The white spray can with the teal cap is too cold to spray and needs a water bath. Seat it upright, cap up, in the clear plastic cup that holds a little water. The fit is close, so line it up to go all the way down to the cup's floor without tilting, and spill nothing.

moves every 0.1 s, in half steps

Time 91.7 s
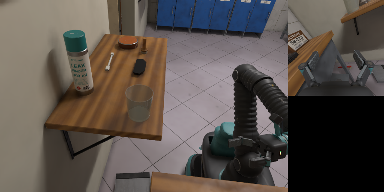C540 R575629340402507480484538591096e621627447

hold
R498492497
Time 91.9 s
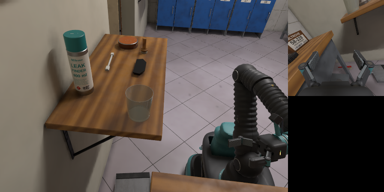C540 R575628340402507480484538591096e621627447

R493482490
R486460480502502499500
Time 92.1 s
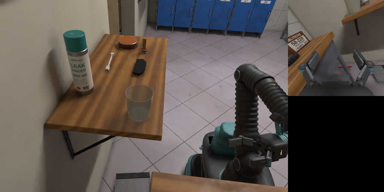C540 R574626339402507481485538591096e622626447

R478436471503504498500
R469420465505504497500
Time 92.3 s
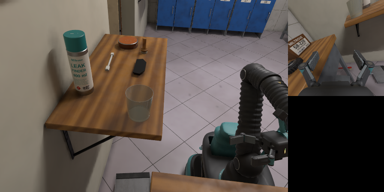C540 R571618335402509482487537592096e627623443

R464414464505504497500
R457412469507506495500
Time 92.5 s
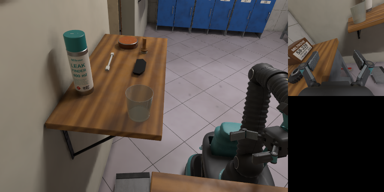C540 R567609332402511485489535593096e633619437

R452412472507506495500
R445414477507506495500
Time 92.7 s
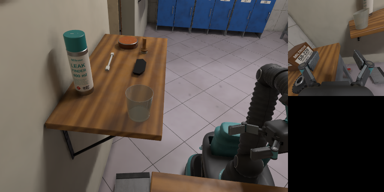C540 R561599329402514487493533594096e637616429

R442416482507506495500
R436420491507508495500
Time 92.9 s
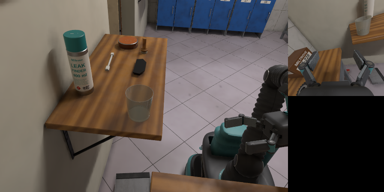C540 R555590327402517490496530595096e640612421

R427426499507508495500
R421434508508508494500
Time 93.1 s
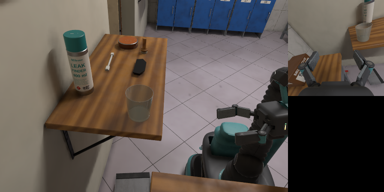C540 R546583327402519494499528596096e642609413

R417442520508508494500
R414450530508508494500
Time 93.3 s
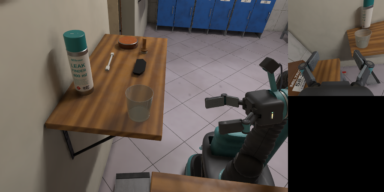C540 R537577330403522497503525597096e642607405

R411460537508508494500
R411470544508508494500
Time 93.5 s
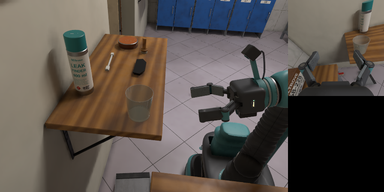C540 R527573334403525501507522597096e641606397

R412478553508510494500
R413484557508510494500
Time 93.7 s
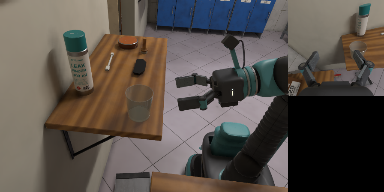C540 R518571340404528505510518598096e638605391

R415492560508508494500
R416498565508508494500
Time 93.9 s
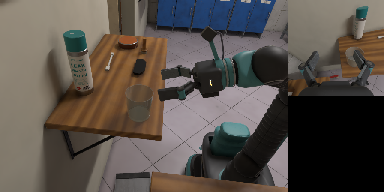C540 R509570347405530508513515598096e634604386

R418504568510510493500
R420508567510510493500
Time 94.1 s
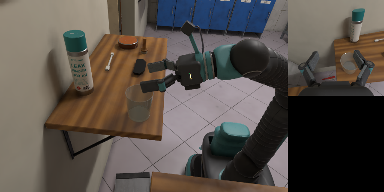C540 R500570354406532513517511598096e629604383

R422510570508508494500
R423514572507508495500
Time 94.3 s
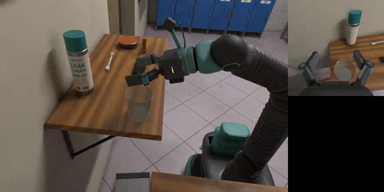C540 R492572362407534516520509598096e623604380

R426516572507508495500
R426518572508508497500
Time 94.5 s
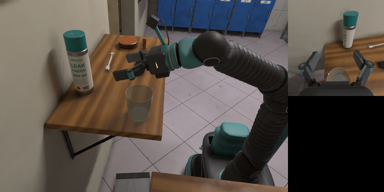C540 R484573370408535519523506597096e617605379

R427522574508506497500
R431524573507506495500
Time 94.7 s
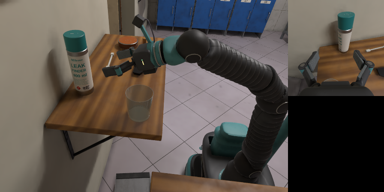C540 R476576378409536522525503597096e611605379

R436522570505506497500
R451518555503504498500
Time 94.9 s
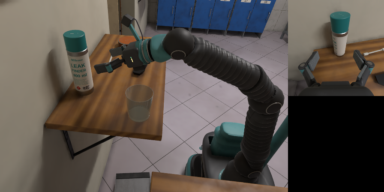C540 R470578386411537524527501596096e605607379

R467512537
R484504518
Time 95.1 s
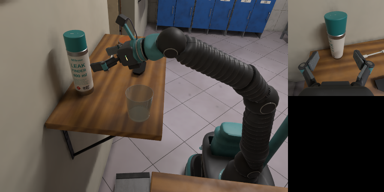C540 R467579389411538525527501596096e601607380

R493502507
hold
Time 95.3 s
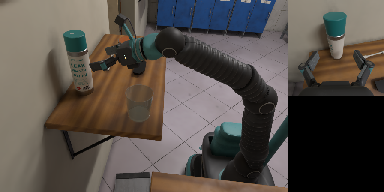C540 R466579389411537525527501596096e601608380

R500500500502502499500
hold
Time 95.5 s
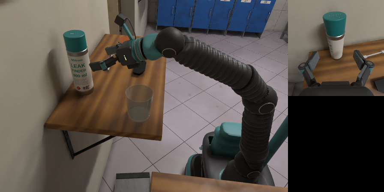C540 R466579389411538526528500596096e600608380

R500500500500500500500
hold
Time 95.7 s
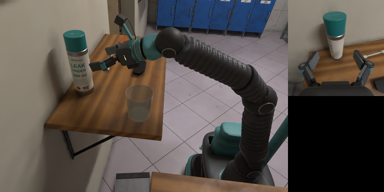C540 R466579389411538525527500596096e600608380

hold
R493502500
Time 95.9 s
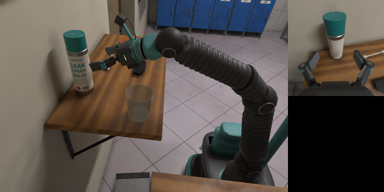C540 R466579389411538525527500596096e600608380

R481506504
R461512510
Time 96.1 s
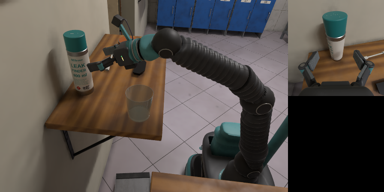C540 R463580390411538525527500596096e598608380

R442516515
R436520517
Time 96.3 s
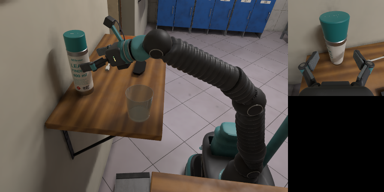C540 R457582392411538525527500596096e592610381

R444516514
R457510512
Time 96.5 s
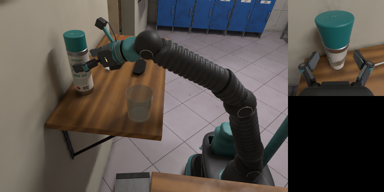C540 R451584393411538525527500596096e586613381

R468510510
R482506505
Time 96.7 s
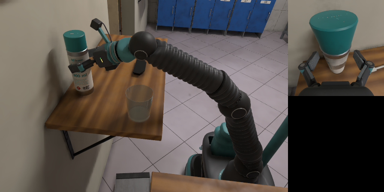C540 R448585394411538525527500596096e581615381

hold
hold
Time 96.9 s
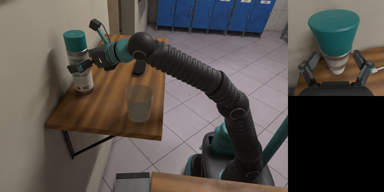C540 R448585394411538525527500596096e580616381

R502498499500500500460
R500500500500500500460
R500500500500500500460
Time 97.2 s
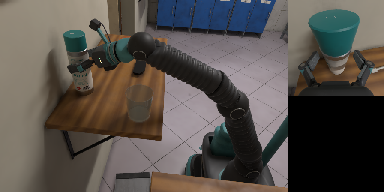C540 R448585394411538525527500596096e580616381

hold
hold
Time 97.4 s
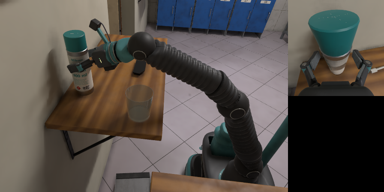C540 R448585394411538525527500596085e580616381

R500500500500500500460
hold
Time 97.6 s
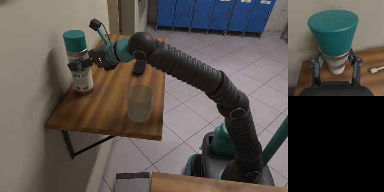C540 R448585395411538525527500596065e580616381

hold
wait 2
R500498500
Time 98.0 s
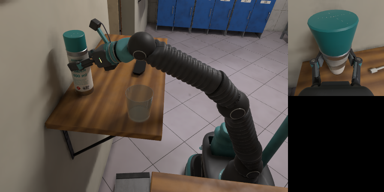C540 R448585395411538525527500596065e580615381

R500488500e502488499
R502472499e503472501
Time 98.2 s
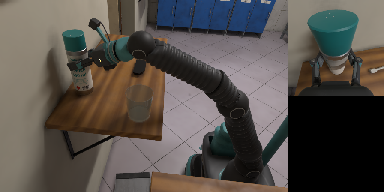C540 R447584395411538525527500596065e580615381

R502454499e500460500
R502444499e494460499
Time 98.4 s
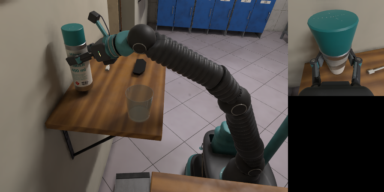C540 R448578394411538525527500596065e580611381

R500442500e491460501
R502446499e496458501
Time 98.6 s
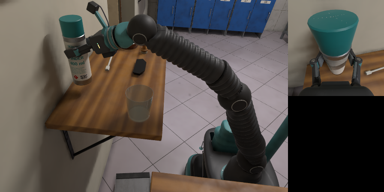C540 R448572394411538525527500596065e579606381

R500452500e500456500
R503458501e508452502
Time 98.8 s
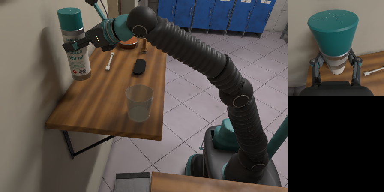C540 R448567394411538525527500596065e578602381

R501472502e517452500
hold
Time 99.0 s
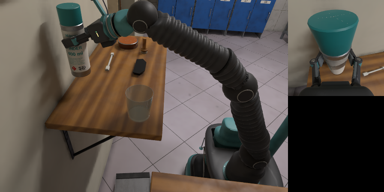C540 R448565395411538525527500596065e580596381

hold
R502498499
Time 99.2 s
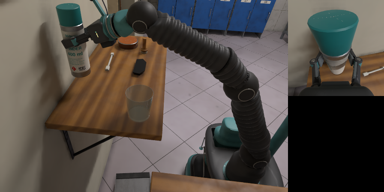C540 R448565395411538525527500596065e581595381

hold
R502496499
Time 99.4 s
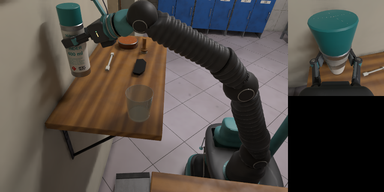C540 R448565394411538525527500596065e580596381

R503494498
R511488495
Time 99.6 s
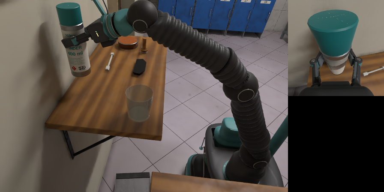C540 R448565394411538525527500596065e580596381

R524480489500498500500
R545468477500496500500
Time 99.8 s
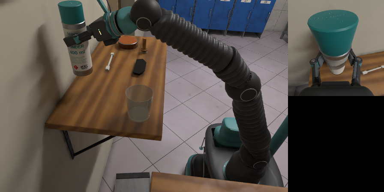C540 R451562393411538525526500596065e582595381

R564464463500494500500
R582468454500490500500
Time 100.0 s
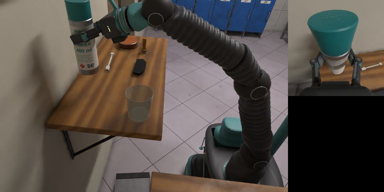C540 R459559388410538522524500597065e588592380

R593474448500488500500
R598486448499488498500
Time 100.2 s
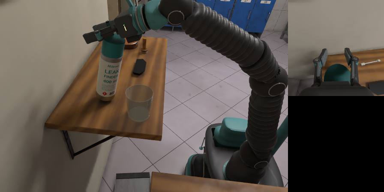C540 R469556382409537518520500598051e599588380

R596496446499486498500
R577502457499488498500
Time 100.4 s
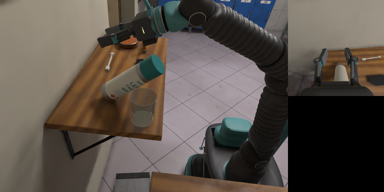C540 R479556376408537514515500599052e611585380

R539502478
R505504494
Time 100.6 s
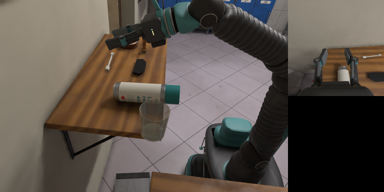C540 R482556375408537512513500599052e617585380

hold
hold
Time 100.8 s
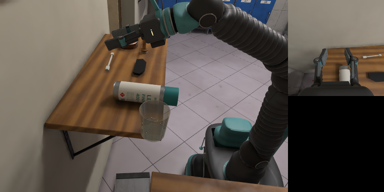C540 R482556375408538512513500599052e616585380

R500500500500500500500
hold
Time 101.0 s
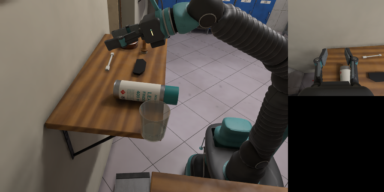C540 R482556375408538512513500599052e616585380

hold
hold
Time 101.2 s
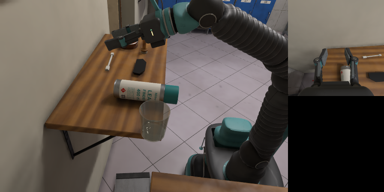C540 R482556375408538512513500599052e616585380

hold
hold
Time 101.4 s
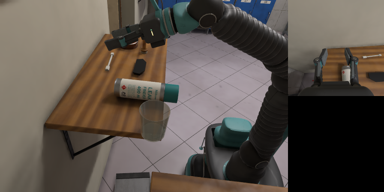C540 R482556375408538512513500599052e616585380

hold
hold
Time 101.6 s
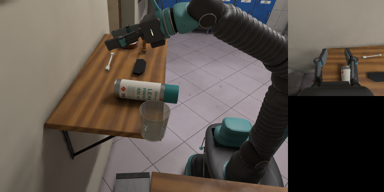C540 R482556375408538512513500599052e616585380

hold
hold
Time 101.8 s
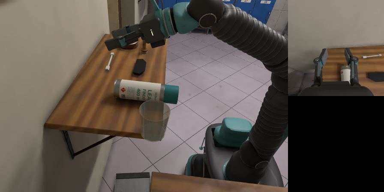C540 R482556375408538512513500599052e616585380

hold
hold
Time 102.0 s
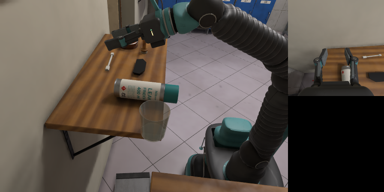C540 R482556375408538512513500599052e616585380

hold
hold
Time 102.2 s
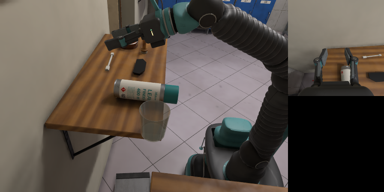C540 R482556375408538512513500599052e616585380

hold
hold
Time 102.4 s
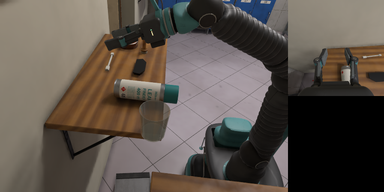C540 R482556375408538512513500599052e616585380

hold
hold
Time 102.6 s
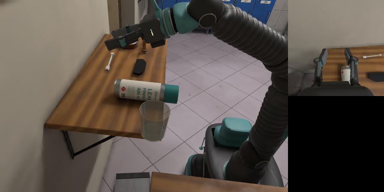C540 R482556375408538512513500599052e616585380

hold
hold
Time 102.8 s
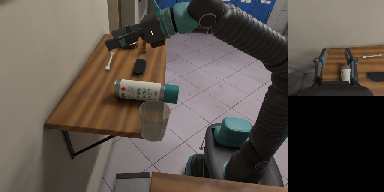C540 R482556375408538512513500599052e616585380

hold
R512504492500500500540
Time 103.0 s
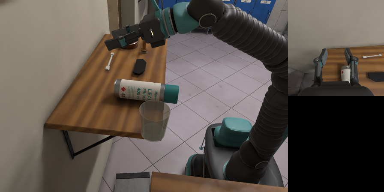C540 R482556375408538512513500599052e616585380

R525508483501500497540
R547514470500498493540
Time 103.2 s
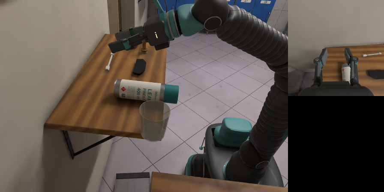C540 R485558372409539512513500599052e619584380

R563524457499496488540
R574530449498496487540
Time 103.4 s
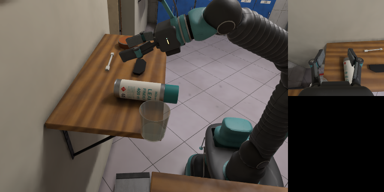C540 R493560367410543511512500599078e624584381

R575536446499496484527
R576540448499496481500
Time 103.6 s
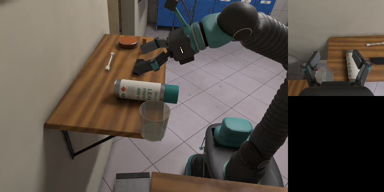C540 R501565361413548509510499599094e630584383

R574544449498494479500
R570552450498494479500
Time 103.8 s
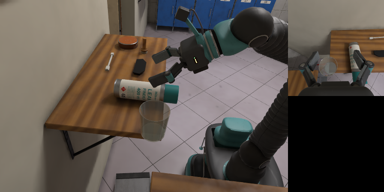C540 R509569356416554507508499600096e634584385

R564558452498494479500
R553566457498496482500
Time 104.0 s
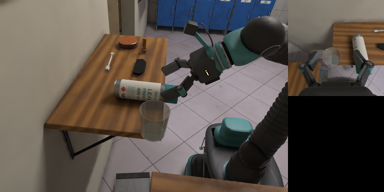C540 R515576350420559506507500600096e637584387

R544566465498496487500
R527554476498498489500
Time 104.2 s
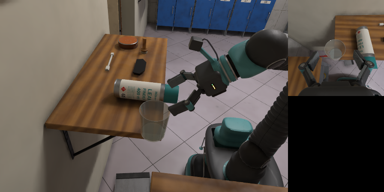C540 R519583347422562505506500600096e640585389

R513536487498498494500
R503520493
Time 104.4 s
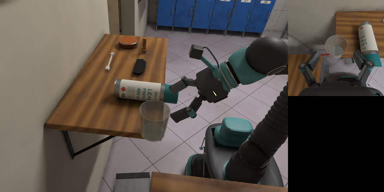C540 R520586346423564504505500600096e641585390

R502506499
hold
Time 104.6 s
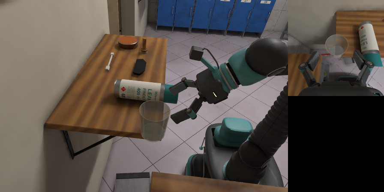C540 R520587346423564504505500600096e642585390

hold
hold
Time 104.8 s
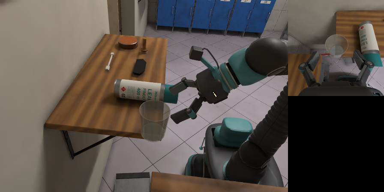C540 R520587346423564504505500600096e642585390

R494508502
R488516503
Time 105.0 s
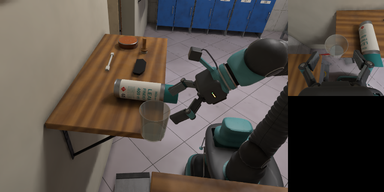C540 R519588346423564504505500600096e642585390

R479528505
R472536505
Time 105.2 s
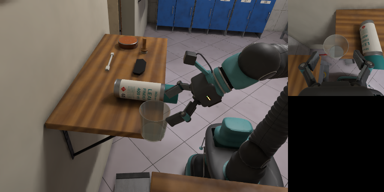C540 R517591347423564504505500600096e641585390

R468540503
R470538501
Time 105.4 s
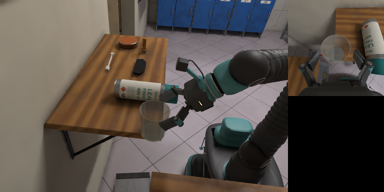C540 R513595347423564504505500600096e640585389

R474532501
R479526502
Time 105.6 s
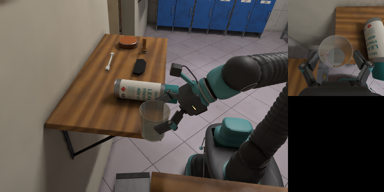C540 R511599347423564504505500600096e639585388

R487520502
R490514500
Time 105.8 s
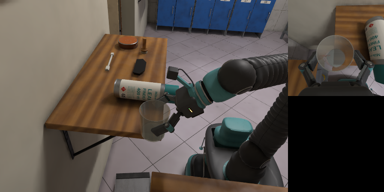C540 R509601347423564504505500600096e638585387

R494506499
R497502499
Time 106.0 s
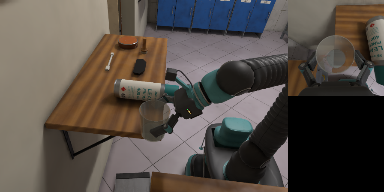C540 R509601347423564504505500600096e638584387

hold
R500500500502500499481
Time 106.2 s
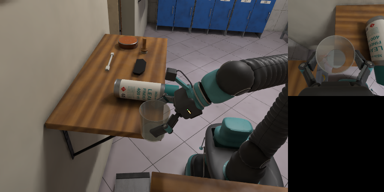C540 R509601347423564504505500600096e638584387

hold
hold
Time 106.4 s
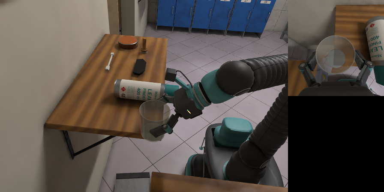C540 R509601347423564504505499600096e638584387

hold
hold
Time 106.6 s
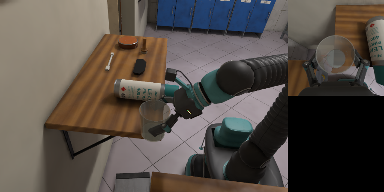C540 R509601347423564504505499600080e638584387

hold
hold
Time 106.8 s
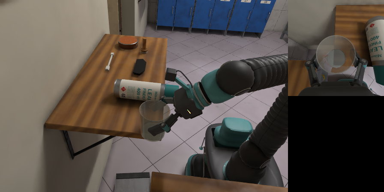C540 R509601347423564504505499600080e638584387

hold
R500498500500500500496
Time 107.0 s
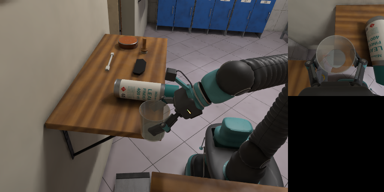C540 R509601347423564504505499600080e638584387

R500492500
R498488501
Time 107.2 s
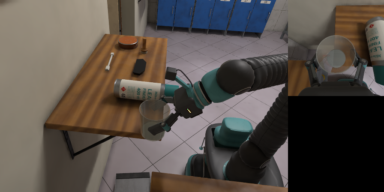C540 R509600347423564504505499600080e637584387

R498486504
R497490502
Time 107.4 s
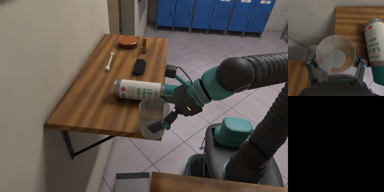C540 R508599348423564504505499600080e637584387

R498494501
R500498500
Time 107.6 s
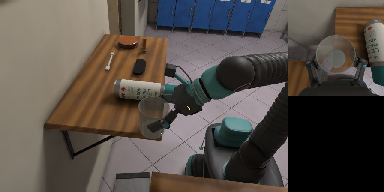C540 R508599348423564504505499600080e637584386

hold
hold
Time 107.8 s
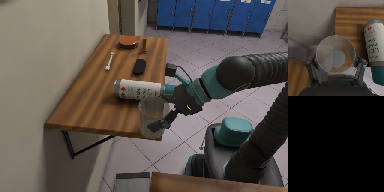C540 R508599348423564504505499600080e637584386

hold
R495500503
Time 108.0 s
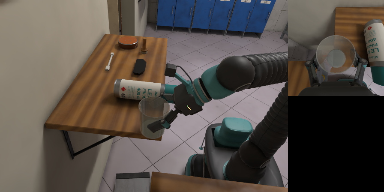C540 R508599348423564504505499600080e637584386

R490500507
R481500515
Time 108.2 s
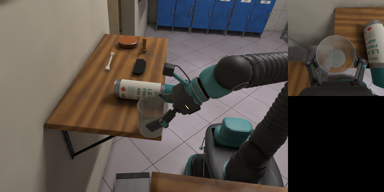C540 R507599349423564504505500600080e636584386

R471498522
R462498526
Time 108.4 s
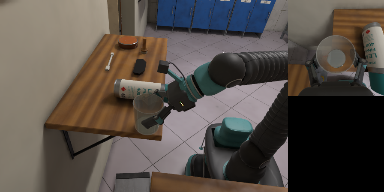C540 R503599351424564504505500600080e635584385

R459500528
R460500530
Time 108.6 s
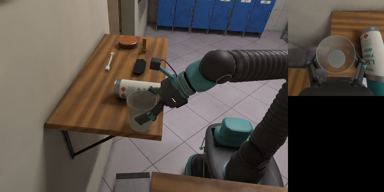C540 R499599355424564504505500600080e632584384

R461504529
R471506522
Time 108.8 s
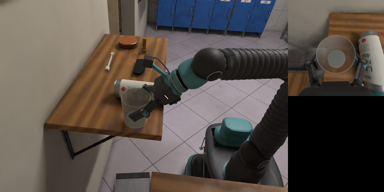C540 R495599358424564504505500600080e630584383

R480512514
R490512507
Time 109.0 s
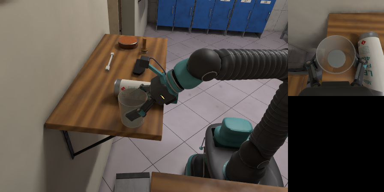C540 R493601359424564504505500600080e628584382

R497512502500500500516
hold
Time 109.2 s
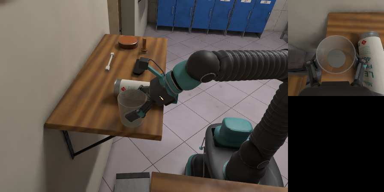C540 R493601359423564504505500600080e628584382

R500502500
hold
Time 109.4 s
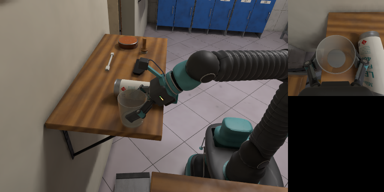C540 R493602359424564504505500600090e628584382

hold
hold
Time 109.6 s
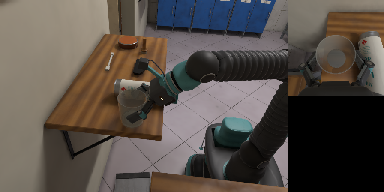C540 R493602359424564504505500600096e628584382

hold
hold
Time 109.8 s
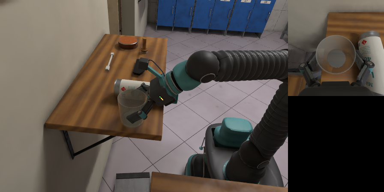C540 R493602359423564504505500600096e628584382

R510490500
R520478501
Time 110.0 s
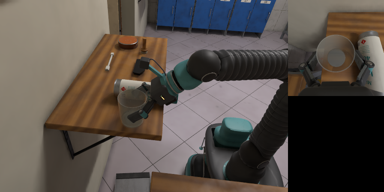C540 R494600359423564504505500600096e629584382

R536464502499502496500
R545458506499504488500
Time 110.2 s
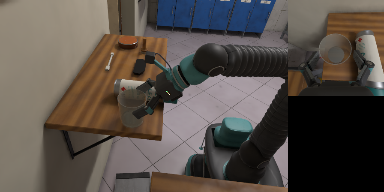C540 R499596359425566505506500600096e631584383

R555456520498506479500
R560460534500508471500
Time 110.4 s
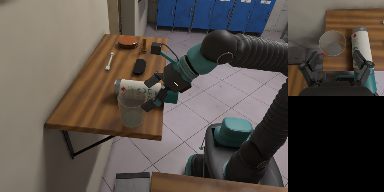C540 R505591362431572506508500600096e632584383

R553474549499510467500
R542492561500510464500
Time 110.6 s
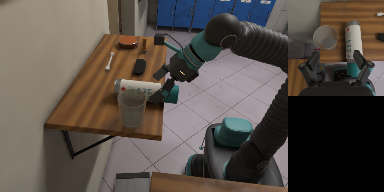C540 R510589367440580508512499599096e631584383

R529508575501510466500
R519516577500510468500
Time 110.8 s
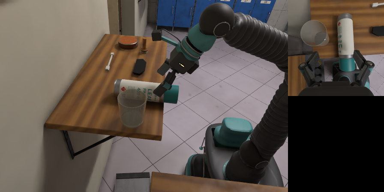C540 R513590375450586509515498599096e628584382

R510518561500508476500
R504514541500504486500
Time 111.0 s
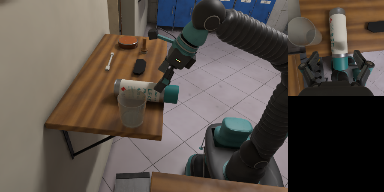C540 R514592381457590510517497598096e625584382

R502508521
R500502507
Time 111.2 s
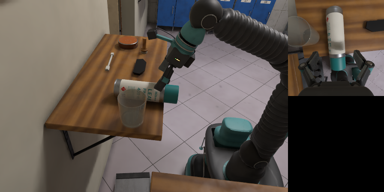C540 R514592383458590510517497598096e624584382

hold
hold
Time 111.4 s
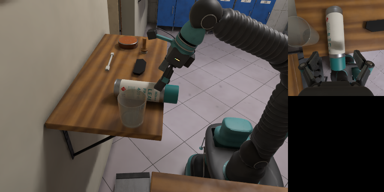C540 R514592383459590510517497598096e624584382

hold
R495510503
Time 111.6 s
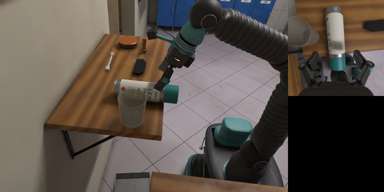C540 R514593383459590510517497598096e624584382

R491524504
R482540505
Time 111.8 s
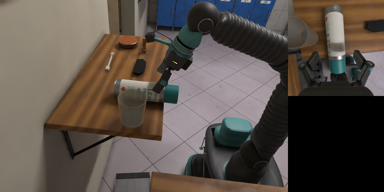C540 R513596383459590510517497598096e624584382

R477550506
R476552507502500499500
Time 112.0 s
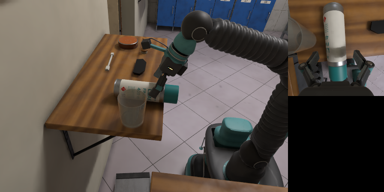C540 R510602384459591510517497598096e624584382

R480544506
R486534505
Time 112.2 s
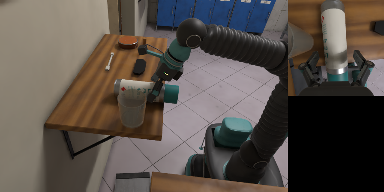C540 R508606385459591511517496598096e623584382

R492522503
R496510501
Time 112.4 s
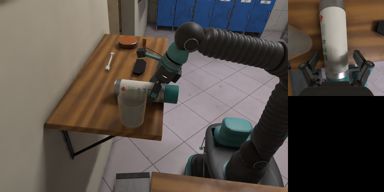C540 R507608385459591511517496598096e623584382

hold
hold
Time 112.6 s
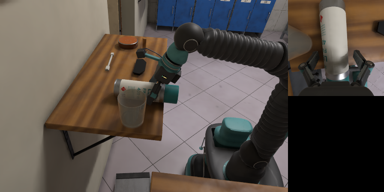C540 R507608385459591511517496598096e623584382

R500500500500500500460
R500500500500500500460
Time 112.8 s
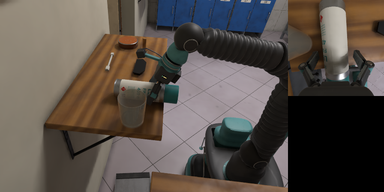C540 R507608385459591511517496598096e623584382

R500500500500500500460
R500500500500500500460
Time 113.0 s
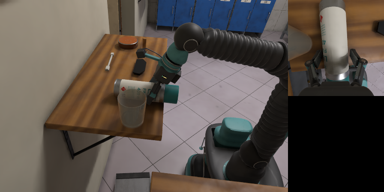C540 R507608385459591511517496598071e623584382

R500500500500500500472
hold
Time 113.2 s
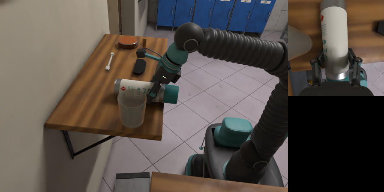C540 R507608385459591511517496598065e623584382

hold
hold
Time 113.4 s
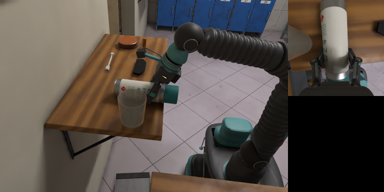C540 R507608385459591511517496598065e623584382

R500490500
R500478500
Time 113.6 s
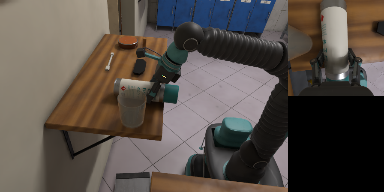C540 R507607385459591511517496598064e623584382

R501454497
R504434495
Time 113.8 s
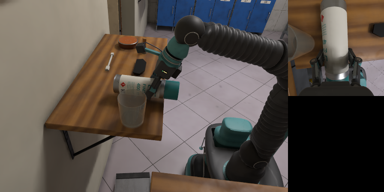C540 R507602385459591511517496598064e621584382

R504418492
R504414492
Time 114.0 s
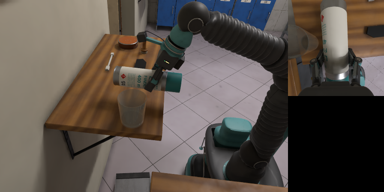C540 R508593384459591511517496598064e618584382

R505420489
R506430491
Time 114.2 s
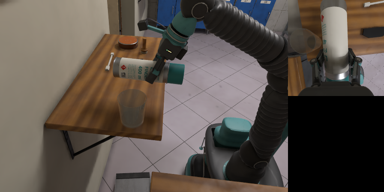C540 R509584383459591511517496598064e613585381

R504450492
R504470495
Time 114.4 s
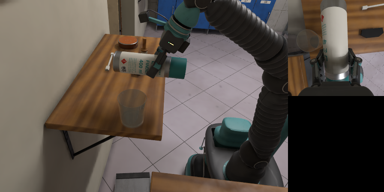C540 R509580382459591511517496598064e610586381

R503484498
R500492500
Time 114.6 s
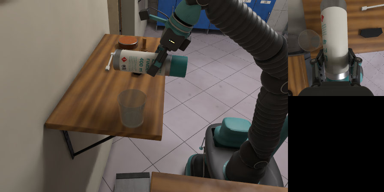C540 R509579382459591511517496598064e608586381

hold
R500498500
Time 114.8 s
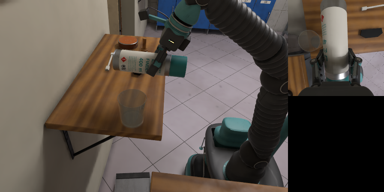C540 R509579382459591511517496598064e608586381

hold
hold
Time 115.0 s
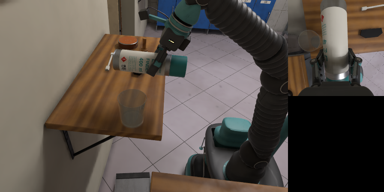C540 R509579382459591511517496598064e608586381

R502498499491518504500
R502498499482538505500
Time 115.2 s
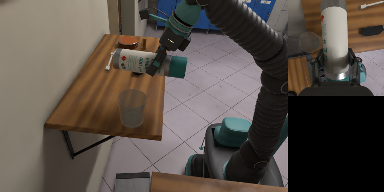C540 R509579382459590510527501596064e608586381

R501498502473558506500
R500498500467574508500
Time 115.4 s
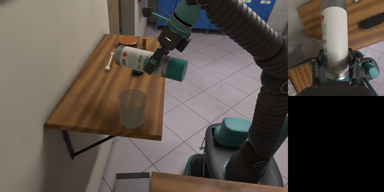C540 R509579382459591510549512586064e608586381

R500496500461588510500
R502498499456594510500
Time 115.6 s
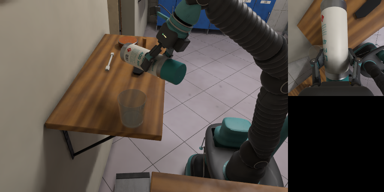C540 R509579382459591511574526562064e608586381

R501498502455596512500
R503496501455598512500
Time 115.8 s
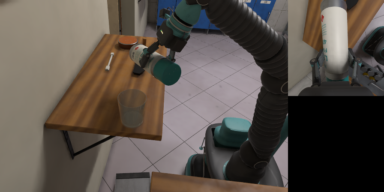C540 R509579382459590510589538527064e609586381

R500498500456598510500
R500498500456598510500
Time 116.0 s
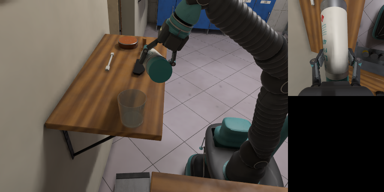C540 R509579382459591511590542486064e608586381

R500498500455598512500
R502498499455598512500
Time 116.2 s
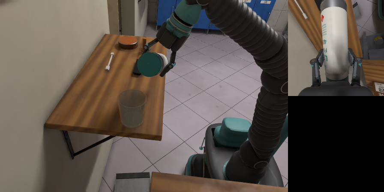C540 R509579382459590510575540448064e609586381

R502498499456594510500
R500498500461590510500
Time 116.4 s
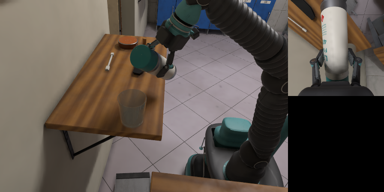C540 R509579382459590510551532420064e609586381

R500498500467578508500
R500496500473560506500
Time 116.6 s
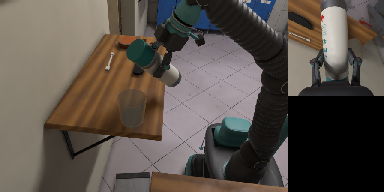C540 R509579382459590511526523406064e609586381

R500486500481534508500
R500476500490510510500
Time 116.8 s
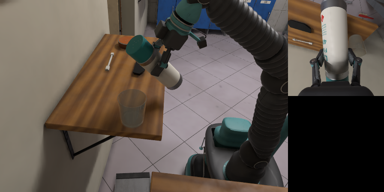C540 R509577382457590510516518403064e609586381

R499460496491500518500
R496448491488498525500
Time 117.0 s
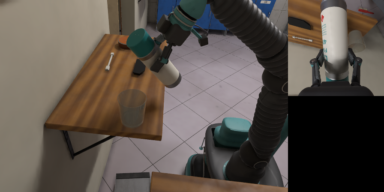C540 R508573381450586506515516402064e610586381

R493446486486496529500
R486452483485496532500
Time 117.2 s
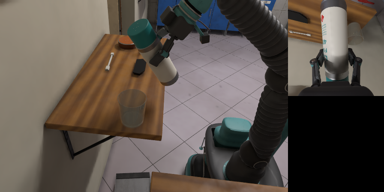C540 R507567380441581501515512402064e612585382

R486456480485496535500
R485462474485496535500
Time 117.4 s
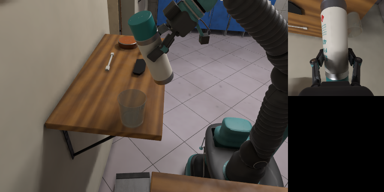C540 R505563377431572496515508401064e617585382

R481468469484496533500
R478472464484496533500
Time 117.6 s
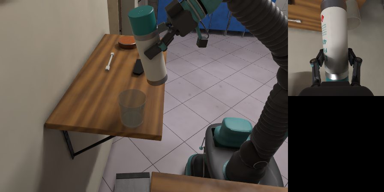C540 R503560374423563491515504401064e621584382

R475478459485496532500
R473484453485496532500
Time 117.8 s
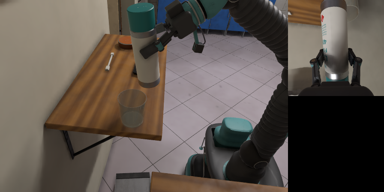C540 R500558369416553487516501401064e625584382

R469496448489496527500
R471504447492498517500
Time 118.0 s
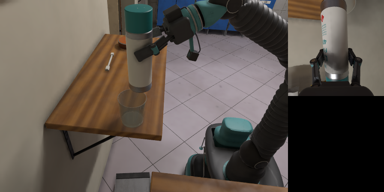C540 R496558364412545484517499401064e628584382

R476508458496498508500
R486506473498498504500
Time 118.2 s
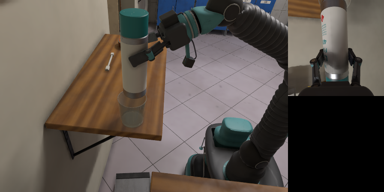C540 R494559360411543483518498402064e627584382

R494504487
hold
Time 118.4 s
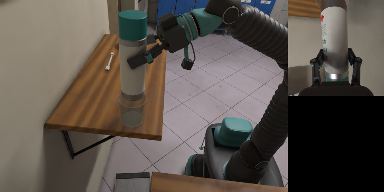C540 R493559359411542483518498402064e627584382

R500500500
hold
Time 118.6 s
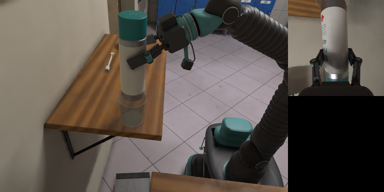C540 R493559359411542483518498402064e627584382

hold
R498506501
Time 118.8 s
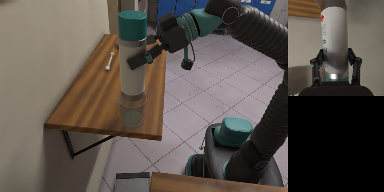C540 R493559359411542483518498402064e627584382

R497514502
R497528502
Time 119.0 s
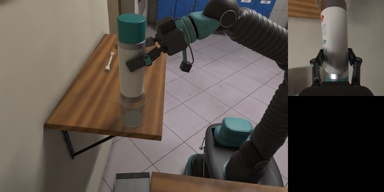C540 R493562359411542483518498402064e627584382

R500538500
R502546499
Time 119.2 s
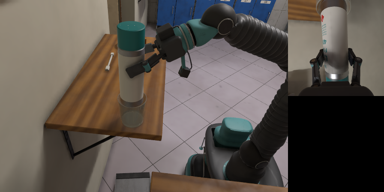C540 R493566359411542483518498402064e630584382

R503548501
R501550502
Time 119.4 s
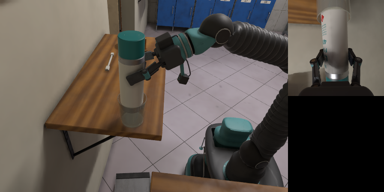C540 R493572359411542483518498402064e632584383

R501546502
R500542500
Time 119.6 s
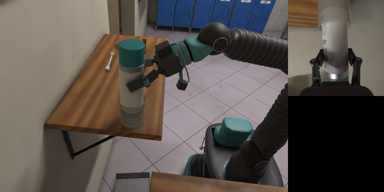C540 R493577359411542483518498402064e634584383

R502536499
R502528499
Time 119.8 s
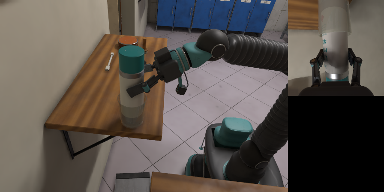C540 R493581359411542483518498402064e635584383

R500522500
R500518500
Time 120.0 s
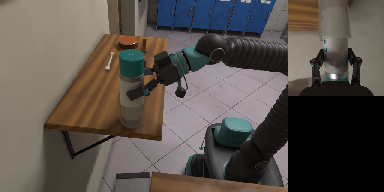C540 R493583359411542483518498402064e636584383

R498516501
R497514499
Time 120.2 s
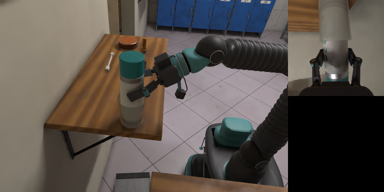C540 R493584359411542483518498402064e637584384

R494518499
R493522497
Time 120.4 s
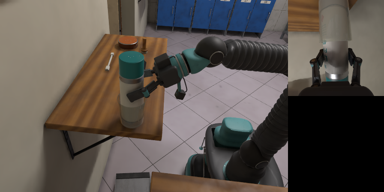C540 R493584359410541483518498402064e637584384

R492526498
hold
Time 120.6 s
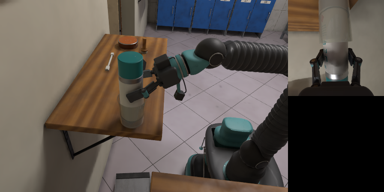C540 R492585359410540483518498402065e637584384

hold
hold
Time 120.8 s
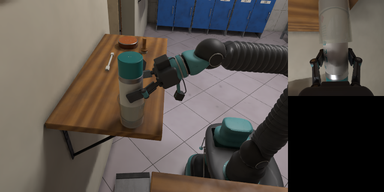C540 R492585359410540483518498402064e637584384

R497512499
R500506500501500494532
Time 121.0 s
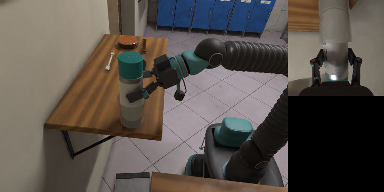C540 R492585359410541483518498402064e637584384

R500504500
hold
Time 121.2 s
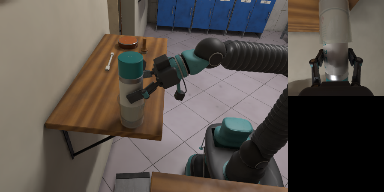C540 R492585359411542483518498402072e637584384

hold
hold
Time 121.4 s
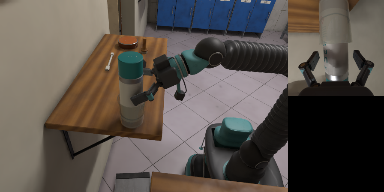C540 R492585359411542483518498402096e637584384

hold
R500498500
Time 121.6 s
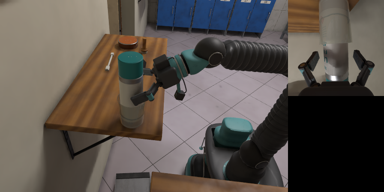C540 R492585359411542483518498402096e636584383

R506492501
R517484503
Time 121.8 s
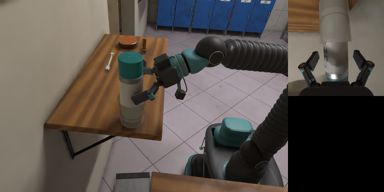C540 R493584359411542483518498402096e637584384

R532468507
R544452508
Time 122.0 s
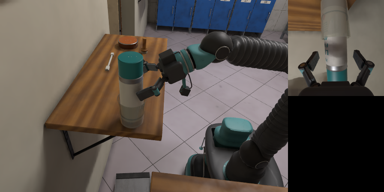C540 R497580360411542483518498402096e639584384

R554440512
R557438512
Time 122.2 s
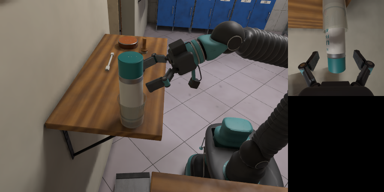C540 R503574361411542483518498402096e642585384

R554440512
R547448509
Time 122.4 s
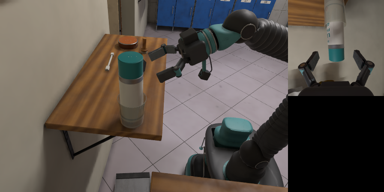C540 R509567362411542483518498402096e646585385

R536462507
R522476504
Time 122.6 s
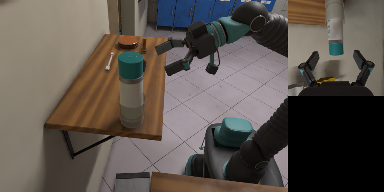C540 R512564363411542483518498402096e647586385

R508488502
hold
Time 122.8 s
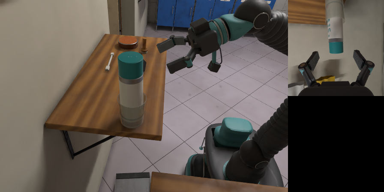C540 R513563363411542483518498402096e648586385

hold
hold
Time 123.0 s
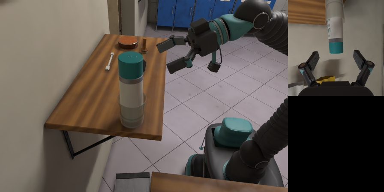C540 R513563363411542483518498402096e648586385

hold
hold
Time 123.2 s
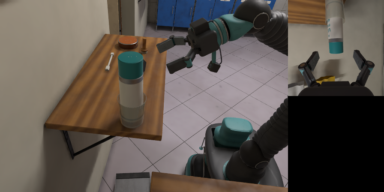C540 R513563363411542483518498402096e648586385

hold
hold
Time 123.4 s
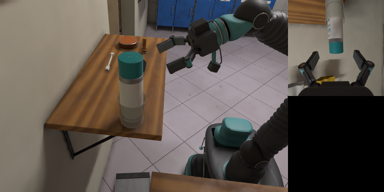C540 R513563363411542483518498402096e648586385

hold
hold
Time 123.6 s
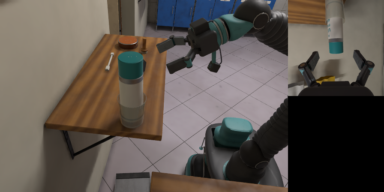C540 R513563363411542483518498402096e648586385

hold
hold
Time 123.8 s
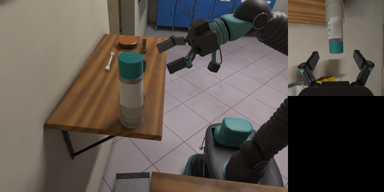C540 R513563363411542483518498402096e648586385

hold
hold
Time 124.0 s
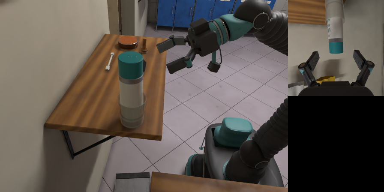C540 R513563363411542483518498402096e648586385

hold
hold
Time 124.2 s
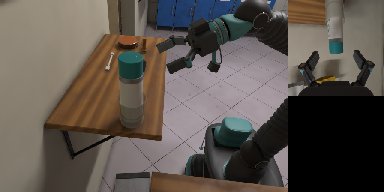C540 R513563363411542483518498402096e648586385

done
